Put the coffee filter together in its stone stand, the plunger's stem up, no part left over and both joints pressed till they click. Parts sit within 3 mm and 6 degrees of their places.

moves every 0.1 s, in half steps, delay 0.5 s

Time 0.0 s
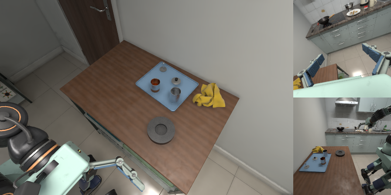C557 R484597237569549447436508423138e382529214

hold
B501502500
B503507500
B505514500
B508521500
B510527500
B512531500
B512533500
B513533500
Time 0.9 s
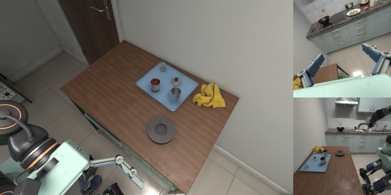C557 R483597240569549448436508423138e381529217

B512532500
B512530500
B510525500
B507520500
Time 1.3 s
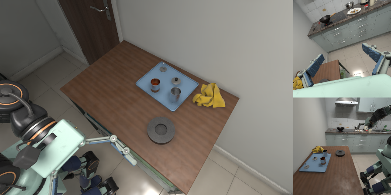C557 R478597253569549448436508423138e376529230

B505514499
hold
hold
hold
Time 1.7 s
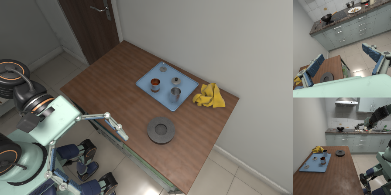C557 R473597266569549447436508423138e371529243

hold
hold
hold
R512506514501496508500
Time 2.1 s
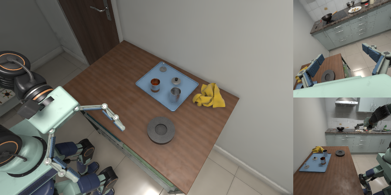C557 R471597269569549447436508423138e369529247

R527512533502490516500
R541522551501484522500
R549534562500480526460
R553538573502478525460
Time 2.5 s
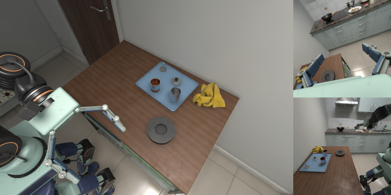C557 R471597269569549447436508423138e369529246

R556542580502476525460
R556542584503476523460
R552540583503476519460
R549540587503474517470
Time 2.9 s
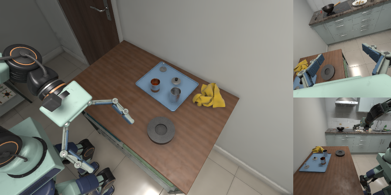C557 R479602279565560454444498417138e376525256

R545540586504474515500
R541542589504472513500
R536544593502472510500
R530546596505470509500
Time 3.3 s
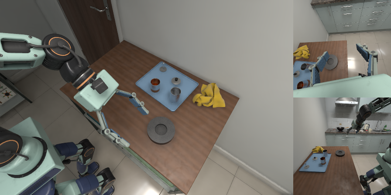C557 R492611297560572465460490409092e386521276

R522546594505470507500
R512548593505468505500e520516552
R503550598506466503500
R495550596508466501500
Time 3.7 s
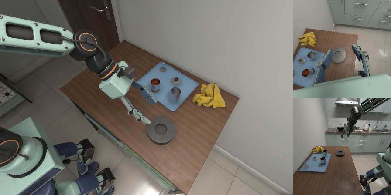C557 R501620316558579478479488403076e394523295

R490548590509466497500
R487546587509466495500
R482548588509466493500
R483546582512466490500
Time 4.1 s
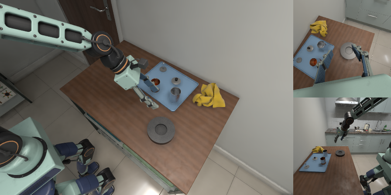C557 R504630337558581493502490401076e399527307

R486544577512466488500
R490546575512466486500
R497548570512468486500e489548583
R499548559512472486500e496554580
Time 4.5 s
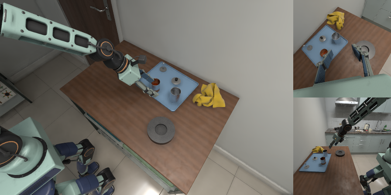C557 R502640356559579512527495404076e402530314

R503546545510476485500
R502540525508484489500
R501534508503492494500
R500518500
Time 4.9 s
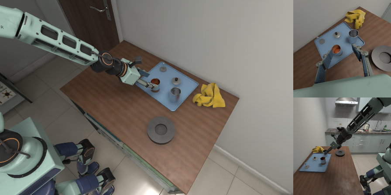C557 R500650373561572534549499413076e400538330

hold
hold
hold
hold
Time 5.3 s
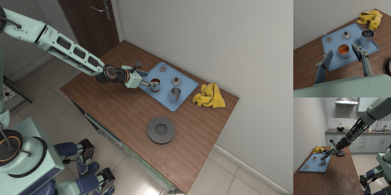C557 R501659379561565545560500420076e400548342

R508520503
R515538508
R521546511
R521546511502500500500
R517542511
R513538510
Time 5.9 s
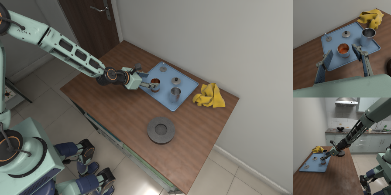C557 R501660379561565545560500420076e401550344

R509526509
R507518505
R504510503
R502504500
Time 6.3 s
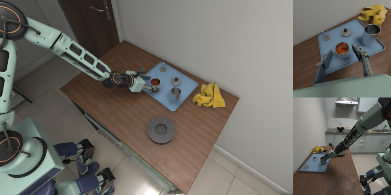C557 R505670382561565546560500420076e406560350

hold
R500500498500500500460
R500500500500500500460
R500500500500500500460
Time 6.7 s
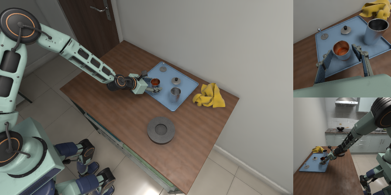C557 R507675383561565546560500420076e407564353

R500500500500500500460
R500500500500500500460
R500500500500500500490
R500496500500500500490
R500478500500500500490
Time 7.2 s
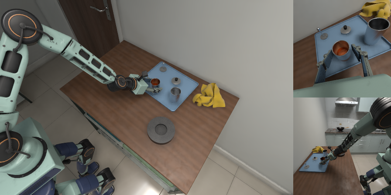C557 R507675383561565546560500420063e408564353

R500456500
R500442500
R500442500
R500462500
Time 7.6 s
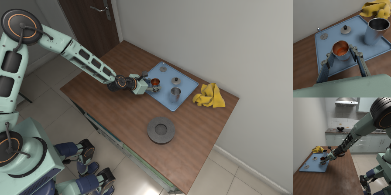C557 R507675383561565546560500420054e408564353

R500488500
hold
hold
R502486484500502500500
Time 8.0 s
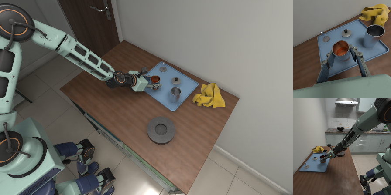C557 R507666383561565546560500420054e406555347

R504472462500506500500
R506472434500508500500
R507482414500510500500
R509490402500512500500
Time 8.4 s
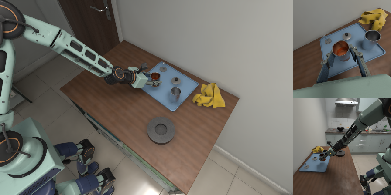C557 R507663383561565546560500420054e405554346

R509492400498514500500e512482474
R509496402498512500500
R509498400500512500500
R510498398500514500500
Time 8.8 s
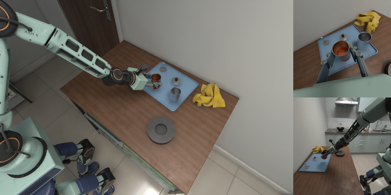C557 R508658373563565543556500417054e405548340

R509498400498514500500
R509502400498512500500
R509506402500512500500
R507516416500512500500
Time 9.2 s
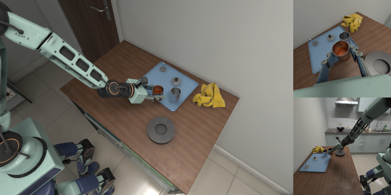C557 R510657351567565537548500412054e408545335

R504522436500510500500
R504528464
R502530486
R500520498498502500500
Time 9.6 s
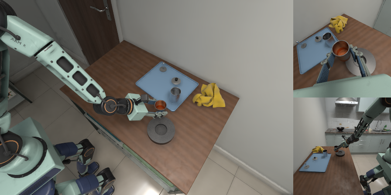C557 R511657329570565530539500408054e414544331

hold
hold
hold
hold
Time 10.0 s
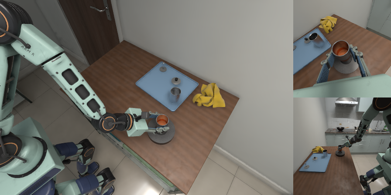C557 R512662317572565526534500406054e421549333

hold
hold
R498514500
R494528501
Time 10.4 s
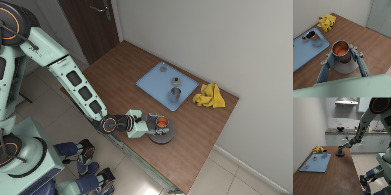C557 R512664317572565525534500406054e420550334

R496530501
R498522502
R500516500
R500516500
R498516500
R498514500
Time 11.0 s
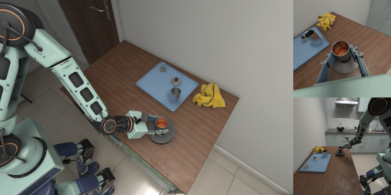C557 R511668318572565525534500406054e423554337

R498508500
hold
R498502500
hold
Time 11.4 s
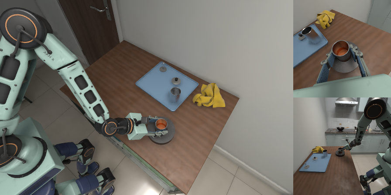C557 R511672318572565525533499406054e425558339

hold
R498504500500500502500
R498506500
R498508500
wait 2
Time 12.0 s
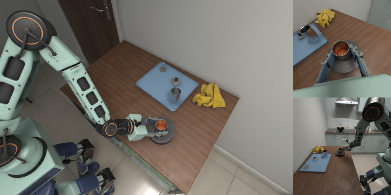C557 R511673318572564525533500406054e425559340

R498504500
R498502500498500502517
hold
hold
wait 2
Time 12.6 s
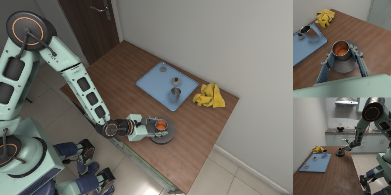C557 R511673318572564526533500406054e426559339

hold
hold
R492476499
R486450496
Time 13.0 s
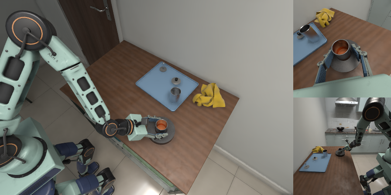C557 R511673318572565525533500406071e425558340

R481440493
R486444500500498500500
R498452524500496500500
R513460549500496498504
R527466573500494498500
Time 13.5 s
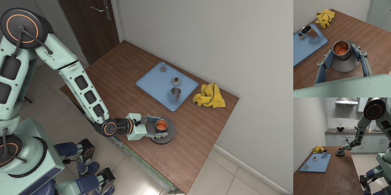C557 R510668317572565525533500406071e422553337

R535474588502492500500
R540478595502492500500
R540482595500492500500
R539486599500492498500
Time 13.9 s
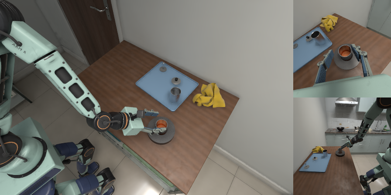C557 R509657322571565527535500407071e413543331

R540492593502492498500
R534502580502492500500
R527512559
R513524532500496498500
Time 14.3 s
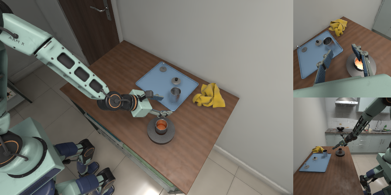C557 R517652341570565531541500409075e411543331

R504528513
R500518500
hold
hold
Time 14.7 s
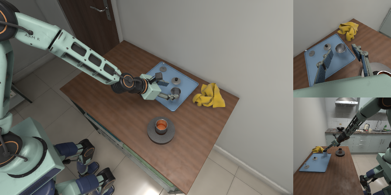C557 R525652359568564535545500411075e415547335

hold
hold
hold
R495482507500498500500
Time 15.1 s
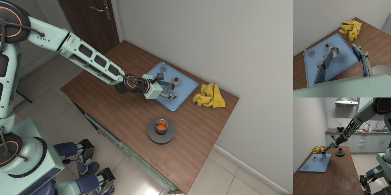C557 R526656360568564535546500411075e416551338

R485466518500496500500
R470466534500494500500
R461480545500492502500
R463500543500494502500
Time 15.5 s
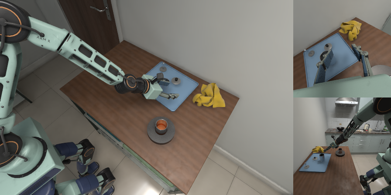C557 R526656360568564535546500411075e416551339

R473518530500494500500
R487530516
R497528504
R500518500
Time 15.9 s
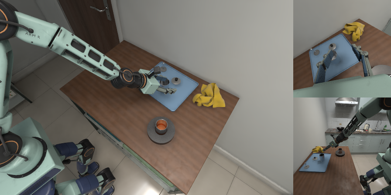C557 R520650367566564538550500414075e411546335

hold
hold
hold
hold
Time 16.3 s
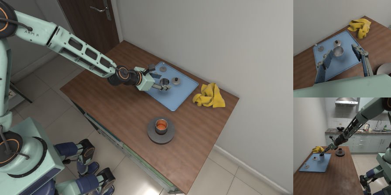C557 R517655371565564540552500415075e409549340

R496518514
R493534529
R496548538e505540533
R505550531e511544532
R513552520e515548533
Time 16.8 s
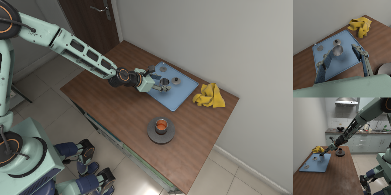C557 R517656371565564540553500415075e409550340

R514544514
R513534510
R509522505
R506512503
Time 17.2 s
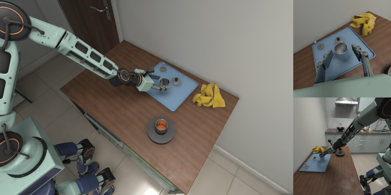C557 R517665378566564540552500415075e410558347

hold
hold
R498500500500500500460
R500500500500500500460
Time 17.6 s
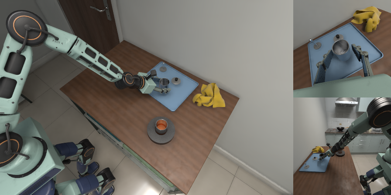C557 R520672380566564540552500415075e413565352

R500500500500500500460
R500500500500500500460
R500500500500500500460
R500500500500500500490
R500496500500500500490
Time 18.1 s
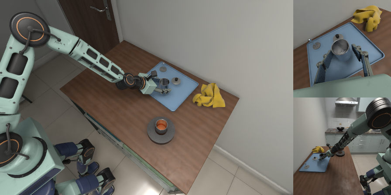C557 R520673380566564540552500415074e413566352

R500478500500500500490
R500456500
R500442500
R500442500
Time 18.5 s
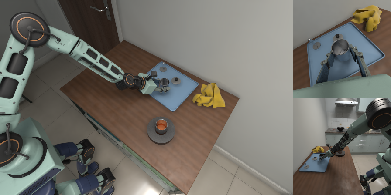C557 R520673380566564540552500415054e413566352

R500464500
hold
hold
hold
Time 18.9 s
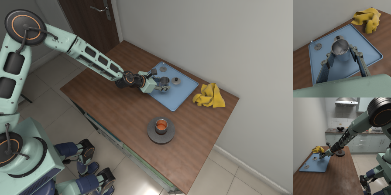C557 R520667380566564540553499415054e412559348

R498482484500502500500
R495464465500504500500
R491456440500506500500
R491462418500508500500
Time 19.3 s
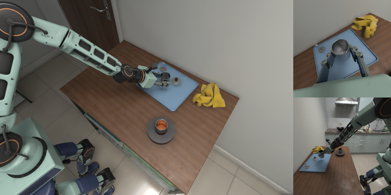C557 R520660380565564540552500415054e412555345

R490468407500510500500
R490472405500510500500
R489472403500510500500
R491474403500510500500
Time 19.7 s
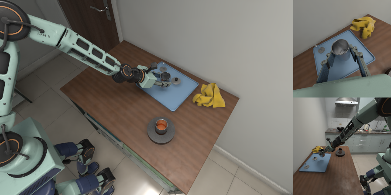C557 R519656375566564539551500414054e409549340

R491476401498510500500
R491476401498510500500
R489478403500510500500
R488484405500510500500
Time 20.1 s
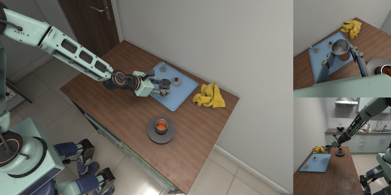C557 R516649355569564534545500411054e406541332

R490498420500508500500
R495510441500506500500
R499520467498504500500
R498526488
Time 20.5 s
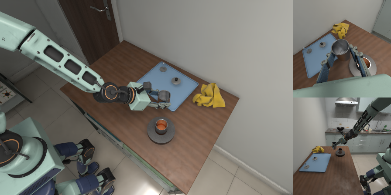C557 R513644334571564529538500408054e405534321

R500518500500502500500
R500506500
hold
hold
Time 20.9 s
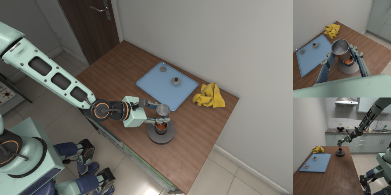C557 R511644318573564526533500406054e407534319

hold
hold
hold
R500518502
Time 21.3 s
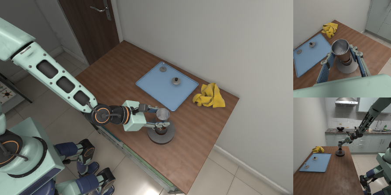C557 R511647318573564525532500405054e408535321

R498536502
R498536500
R498524500
R498520500
R500518500
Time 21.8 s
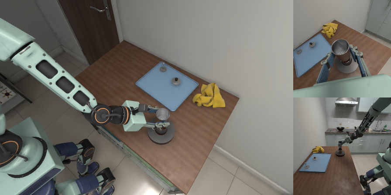C557 R511649318573564525532500405054e409536323

R500510500
hold
hold
R500506500
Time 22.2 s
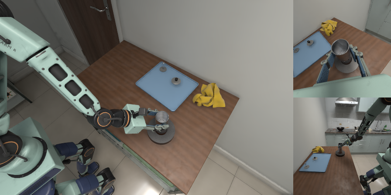C557 R511655318573564525532500405054e413542329

R498510500
R498514502
R498516502
R498518502
R498516500
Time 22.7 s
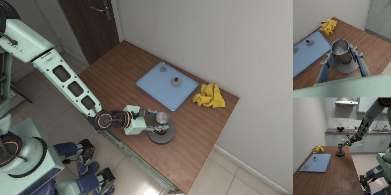C557 R511656318573563525532500405054e414543330

R498508502
R498498502
R498490500
R498486500
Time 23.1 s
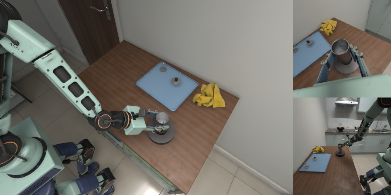C557 R511656318574562525532500405054e415544331

R500488500
hold
hold
hold
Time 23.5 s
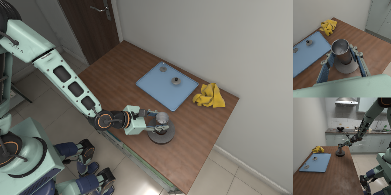C557 R511656318573564525532500405054e413542329

R500504500
R500510500
R500510500
R498506500500500500517
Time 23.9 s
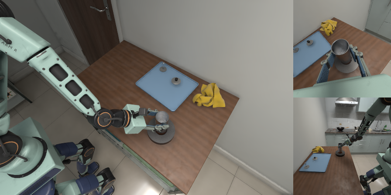C557 R511654318573564525532500405054e413541328

R498504500
hold
hold
R500500500
hold
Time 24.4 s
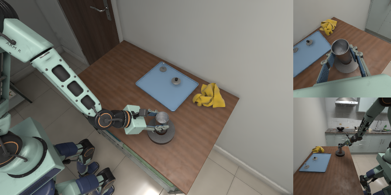C557 R511656318573564525532500405054e414543329

hold
R492474497
R484448496
R477432492500498502500
R478430497498496502500
R483440516497490504500
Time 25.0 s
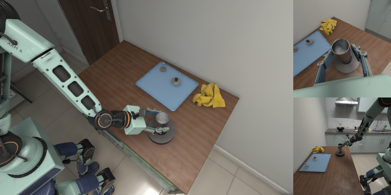C557 R511656318573564525532500405071e414543330

R487456543495482507500
R499474571492476511500
R508492594492474511470
R512510605492476511500
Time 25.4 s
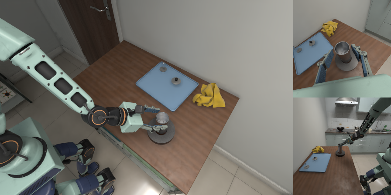C557 R507645317572564525533500406071e403531315

R511518609494476513500
R512518607494478513500e531528559
R512520607492478511500e523536574
R509520609492482511500e518544582
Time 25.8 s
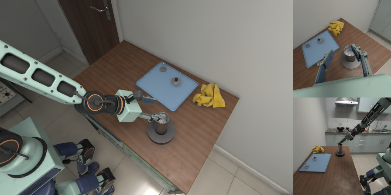C557 R506637328564570532547498412071e400526303

R512520607492486511500
R512520605494488511500
R512520607494490511500
R512520605492492511500
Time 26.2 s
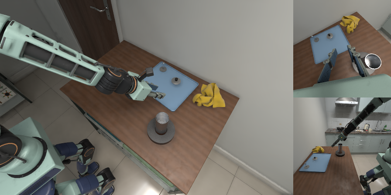C557 R509640351551577538561498421041e407532316

R512518605492494511500
R512520605493498509500
R512522603493500509500
R510524607492502511500
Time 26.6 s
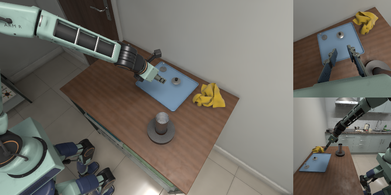C557 R512644374540584537569499428041e410545334

R513526601493504509500
R511532589495506507500
R507538574497506508500
R505540543497504504500
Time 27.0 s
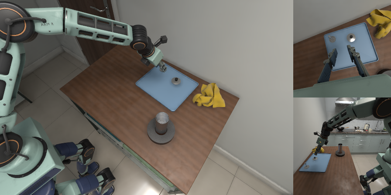C557 R515648397532589532571499430041e416562348

R503532517
R501514506504500501500
hold
R502500500
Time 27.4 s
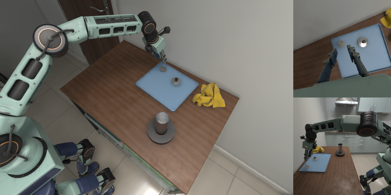C557 R518654417526594524568499427041e428585354

hold
hold
R512512500500500500486
R524526500
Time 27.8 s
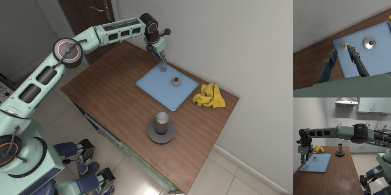C557 R519660421525594523567500426041e430590354

R524534502
R513530506
R505524507
R506518503
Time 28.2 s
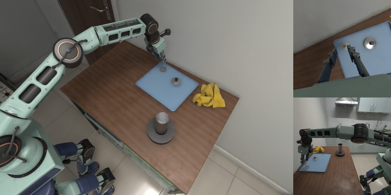C557 R519660421525594523567500426041e431591354

R504510503
hold
hold
R500500500500500500472
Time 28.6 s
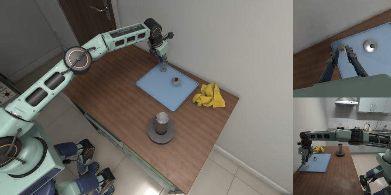C557 R523667422525594523567500426027e437599351

hold
hold
hold
hold
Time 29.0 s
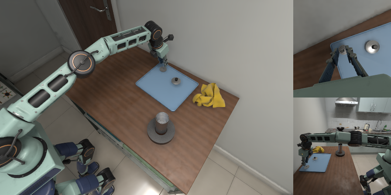C557 R524669422525594523567500426027e438600351

hold
R500496500
R497476495
R489454490
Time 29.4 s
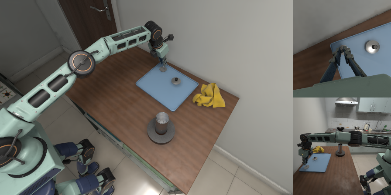C557 R524669422525594523567500426013e438601351

R484442487
R484444485
R491466491
hold
hold
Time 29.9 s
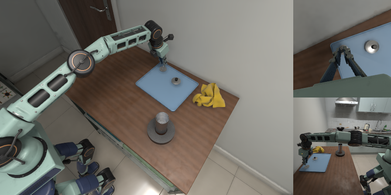C557 R523665421525594523567500426012e435595352

hold
R498478484500502498500
R497458465500506498500
R493446440500508500500
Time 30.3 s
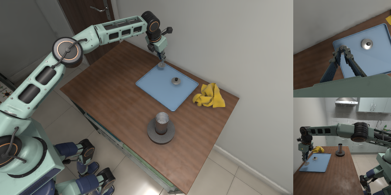C557 R520656419525594523567500426012e431588353

R492448420498510500500
R490452407498512500500
R488456405498512500500
R489458403498510502500
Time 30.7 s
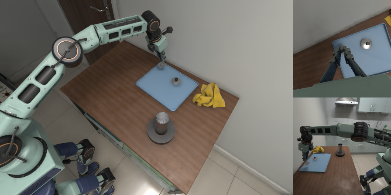C557 R520653417526594523566500425012e428583353

R489458403498510502500
R491458403498512500500
R491460403496512499500
R491460403496510501500
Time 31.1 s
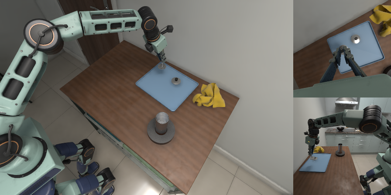C557 R518643399528594522560500420012e417565350

R490460405498510502500
R491456401500512500500
R490458405498512500500
R490460405498512502500
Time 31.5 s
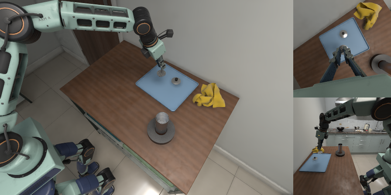C557 R515634378530594519554500416012e410552343

R490460405498510502500
R489460401498510500500
R488466405498510500500
R492482420500510500500
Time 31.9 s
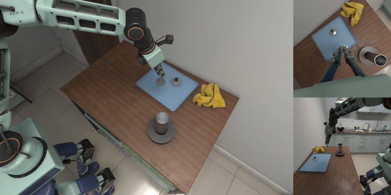C557 R512626357531594517547500412012e404542334

R495498439500508500500
R498514463
R498524486
R500518498498502500500
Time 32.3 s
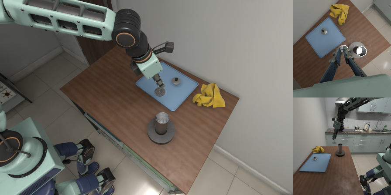C557 R509618336532594514540500408012e400535325

hold
hold
hold
hold
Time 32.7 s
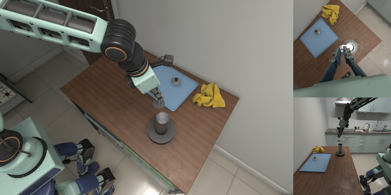C557 R507619324532594513536501407012e400533321

hold
hold
R511508483
R519518467
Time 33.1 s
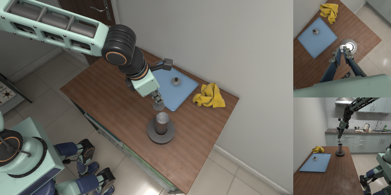C557 R507620324532594512535500406012e400533322

R520530463
R517534468
R509536481
R503534494
R498530498
R500526500
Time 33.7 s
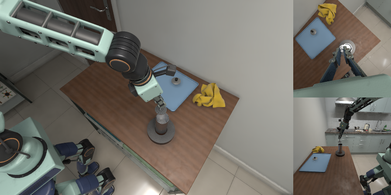C557 R510624319532594512535500406012e404534321

R500532500
R500542498
R500550498
R500554500
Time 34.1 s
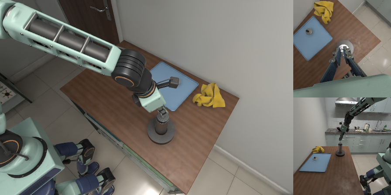C557 R511631317533594512535500406012e408536322

R500550500
R500538498
R498528498
R500520500500500502500
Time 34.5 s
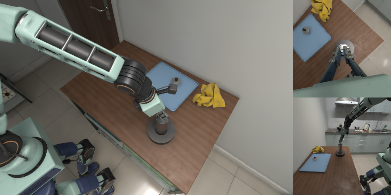C557 R512640317532594512535500406012e411538323

R500510500
R500506500500500500500
hold
hold
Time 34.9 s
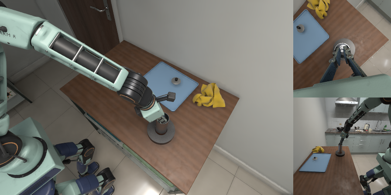C557 R511649317533594512535500406012e415540325

R500502500
R500500500500500500514
R500500500500500500504
hold
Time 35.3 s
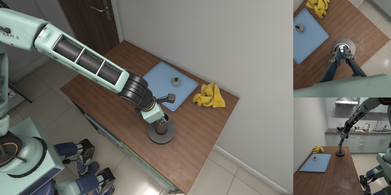C557 R512649317532594512535500406012e415540325

hold
hold
hold
R500476500
R500452502
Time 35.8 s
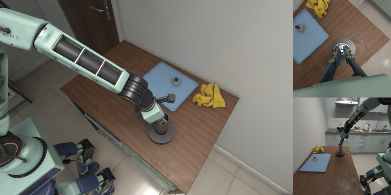C557 R512649317532594512535500406015e415540325

R502450512500498498500
R508468528503498494500
R519488558506496489500
R526504583508494485533
R530520596509492483500
R531526598509492483500
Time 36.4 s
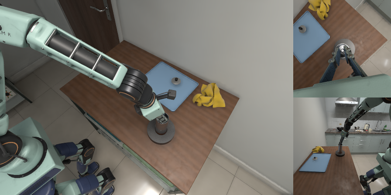C557 R512642317533594512536500407016e412538324

R532528596509492483500
R531530598511492481500
R532532596511492481500
R531530598511492481500
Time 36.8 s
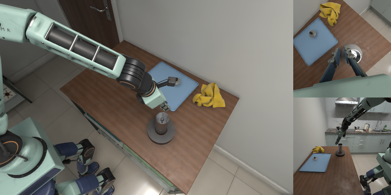C557 R517642334541589519540501408026e411539326

R529530598511492481500
R529530598511494481500e536532516
R532530594511494481500e525548536
R530536596509492481500e511568562
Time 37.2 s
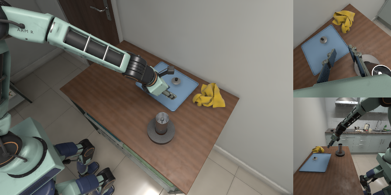C557 R525648355551581527545501411049e416544330

R527540585509492483500
R523542570509492483500
R516542543506494487500
R505534517
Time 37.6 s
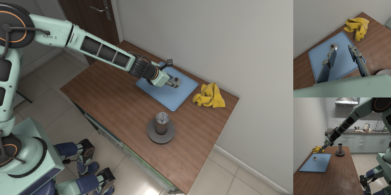C557 R532655377560572536550501414049e423552335

R502520502
hold
hold
hold
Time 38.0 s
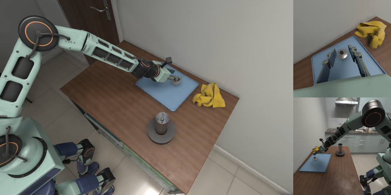C557 R537664391565563542555500416049e422568349

hold
R503518509500500500484
R503536517
R508542515
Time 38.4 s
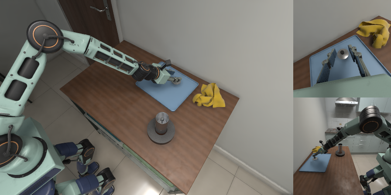C557 R537666392566562543555500416049e421572351

R510536512
R509528505
R505522505
R504510503
hold
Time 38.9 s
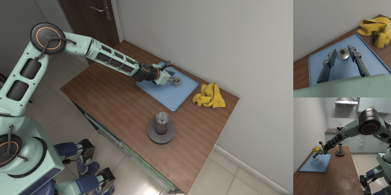C557 R538671394565562543555500416037e423577354

hold
R500500500502500500466
hold
hold
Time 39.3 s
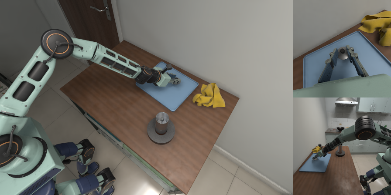C557 R539677396566562543555499416033e424582355

hold
hold
hold
R500498500
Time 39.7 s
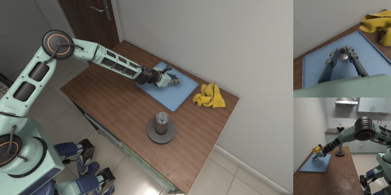C557 R540677396566562543555500416032e424582355

R500480500
R500456500
R500440500
R502440500
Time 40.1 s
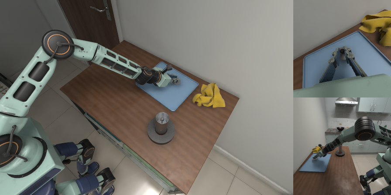C557 R540677396566562543555500416016e424582355

R502464500
R500488500
hold
hold
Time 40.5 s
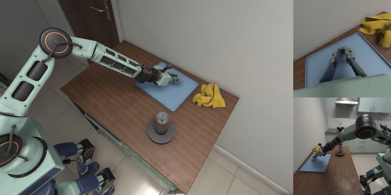C557 R539671396566562543555500416016e424575352

R494478485500502500500
R485456465500504500500
R471442441498506500500
R465444424498510500500
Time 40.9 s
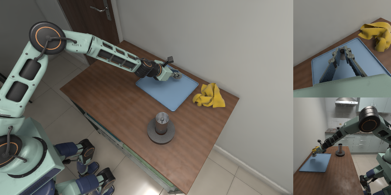C557 R540664395565562543555500416016e424571350

R461446415500510500500
R459450413500510500500
R459452411498510500500
R459452409498510500500
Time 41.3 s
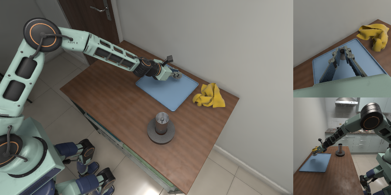C557 R537658390567562542553500415016e419563347

R458452408498508500500
R458450406498510500500
R459450409500510500500
R459450409500510500500
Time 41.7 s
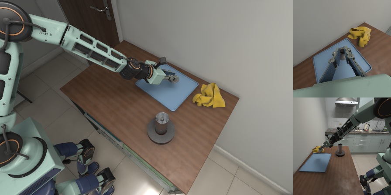C557 R528647372570561537547500412016e408550341

R460452407498510500500
R458456408498510500500
R464474420500508502500
R473490437500506502500
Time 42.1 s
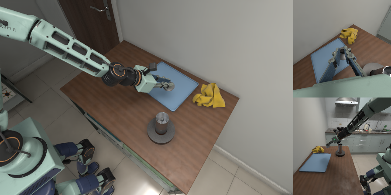C557 R518636352572561532541500409016e398537329

R485510463498504500500
R494524485
R501522496
R500508498
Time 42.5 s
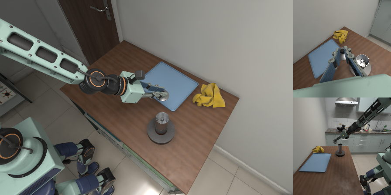C557 R508627332574561527535500406016e389527311

hold
hold
hold
hold
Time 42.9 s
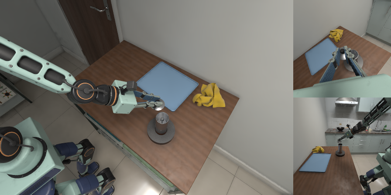C557 R505630326574562525532500405016e389528314

R500500500
hold
hold
R509506483
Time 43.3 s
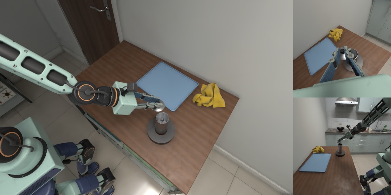C557 R505630325574562525532500405016e389528314

R517512466
R522520461
R520524465
R512528478
R503530492
R500526498
R500522498
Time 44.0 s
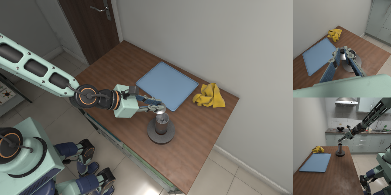C557 R508632321575562525532500405016e394529316

R500518500
R500516500
R500510500
hold
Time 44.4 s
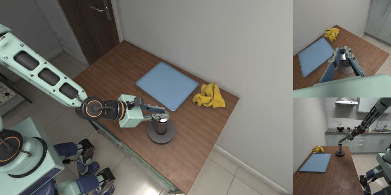C557 R510638317575562525532500405016e400534323

hold
R498508500
R500512500
R500514500
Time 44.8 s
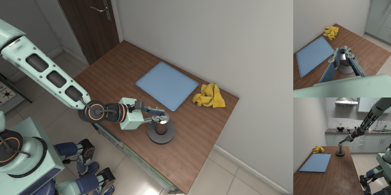C557 R510641317575561526532500405016e402536326

R498516500497500504500
R498516500
hold
R498508500
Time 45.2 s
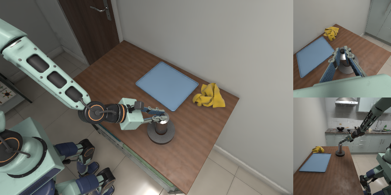C557 R510641317575561526532500405016e402537326

R498498500
R498490500
R500486500
R500488500
hold
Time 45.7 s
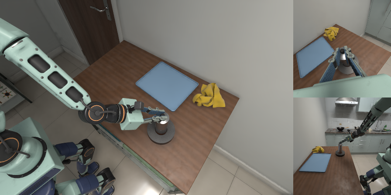C557 R510641317575561526532500405016e402537326

hold
hold
R500504500
R500510500
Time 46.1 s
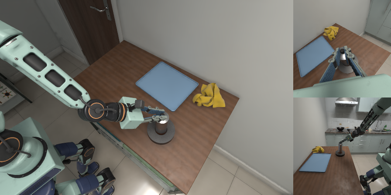C557 R510640317574562525532500405016e400534323

R500510500
R500506500500500500520
hold
hold
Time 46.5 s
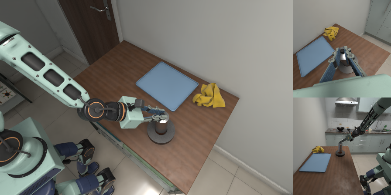C557 R510640317574562525532500405016e401534323

hold
R498498500500500500533
R492484499
R488466496
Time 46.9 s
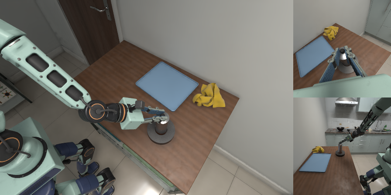C557 R510641317574562525532500405030e402536325

R498448498
R514438504
R523428508
R523424508
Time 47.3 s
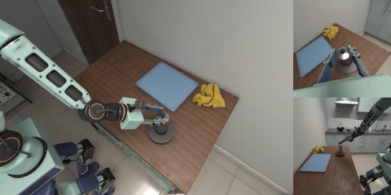C557 R509640317574562525532500405054e400534323

R519434507
R513452506
R510474504
R504492501
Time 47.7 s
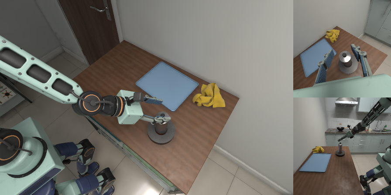C557 R511627318574562525532500405069e393526306

hold
hold
hold
hold
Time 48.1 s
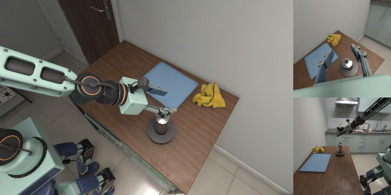C557 R514616319574562525532499405069e392522290

hold
hold
hold
hold
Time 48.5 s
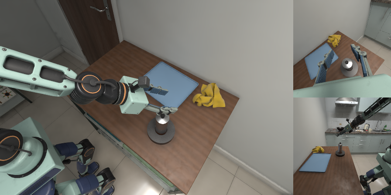C557 R515616319574562525533499405069e392522290

hold
hold
hold
hold
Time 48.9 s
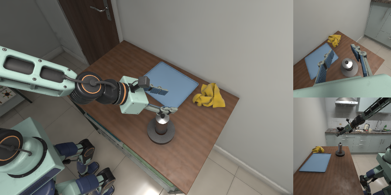C557 R515616319574562525533499405069e392522290

hold
hold
hold
hold
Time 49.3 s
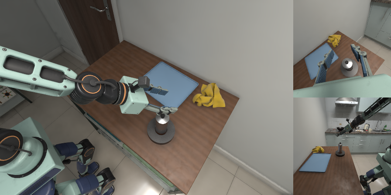C557 R515616319574562525533499405069e392522290

done
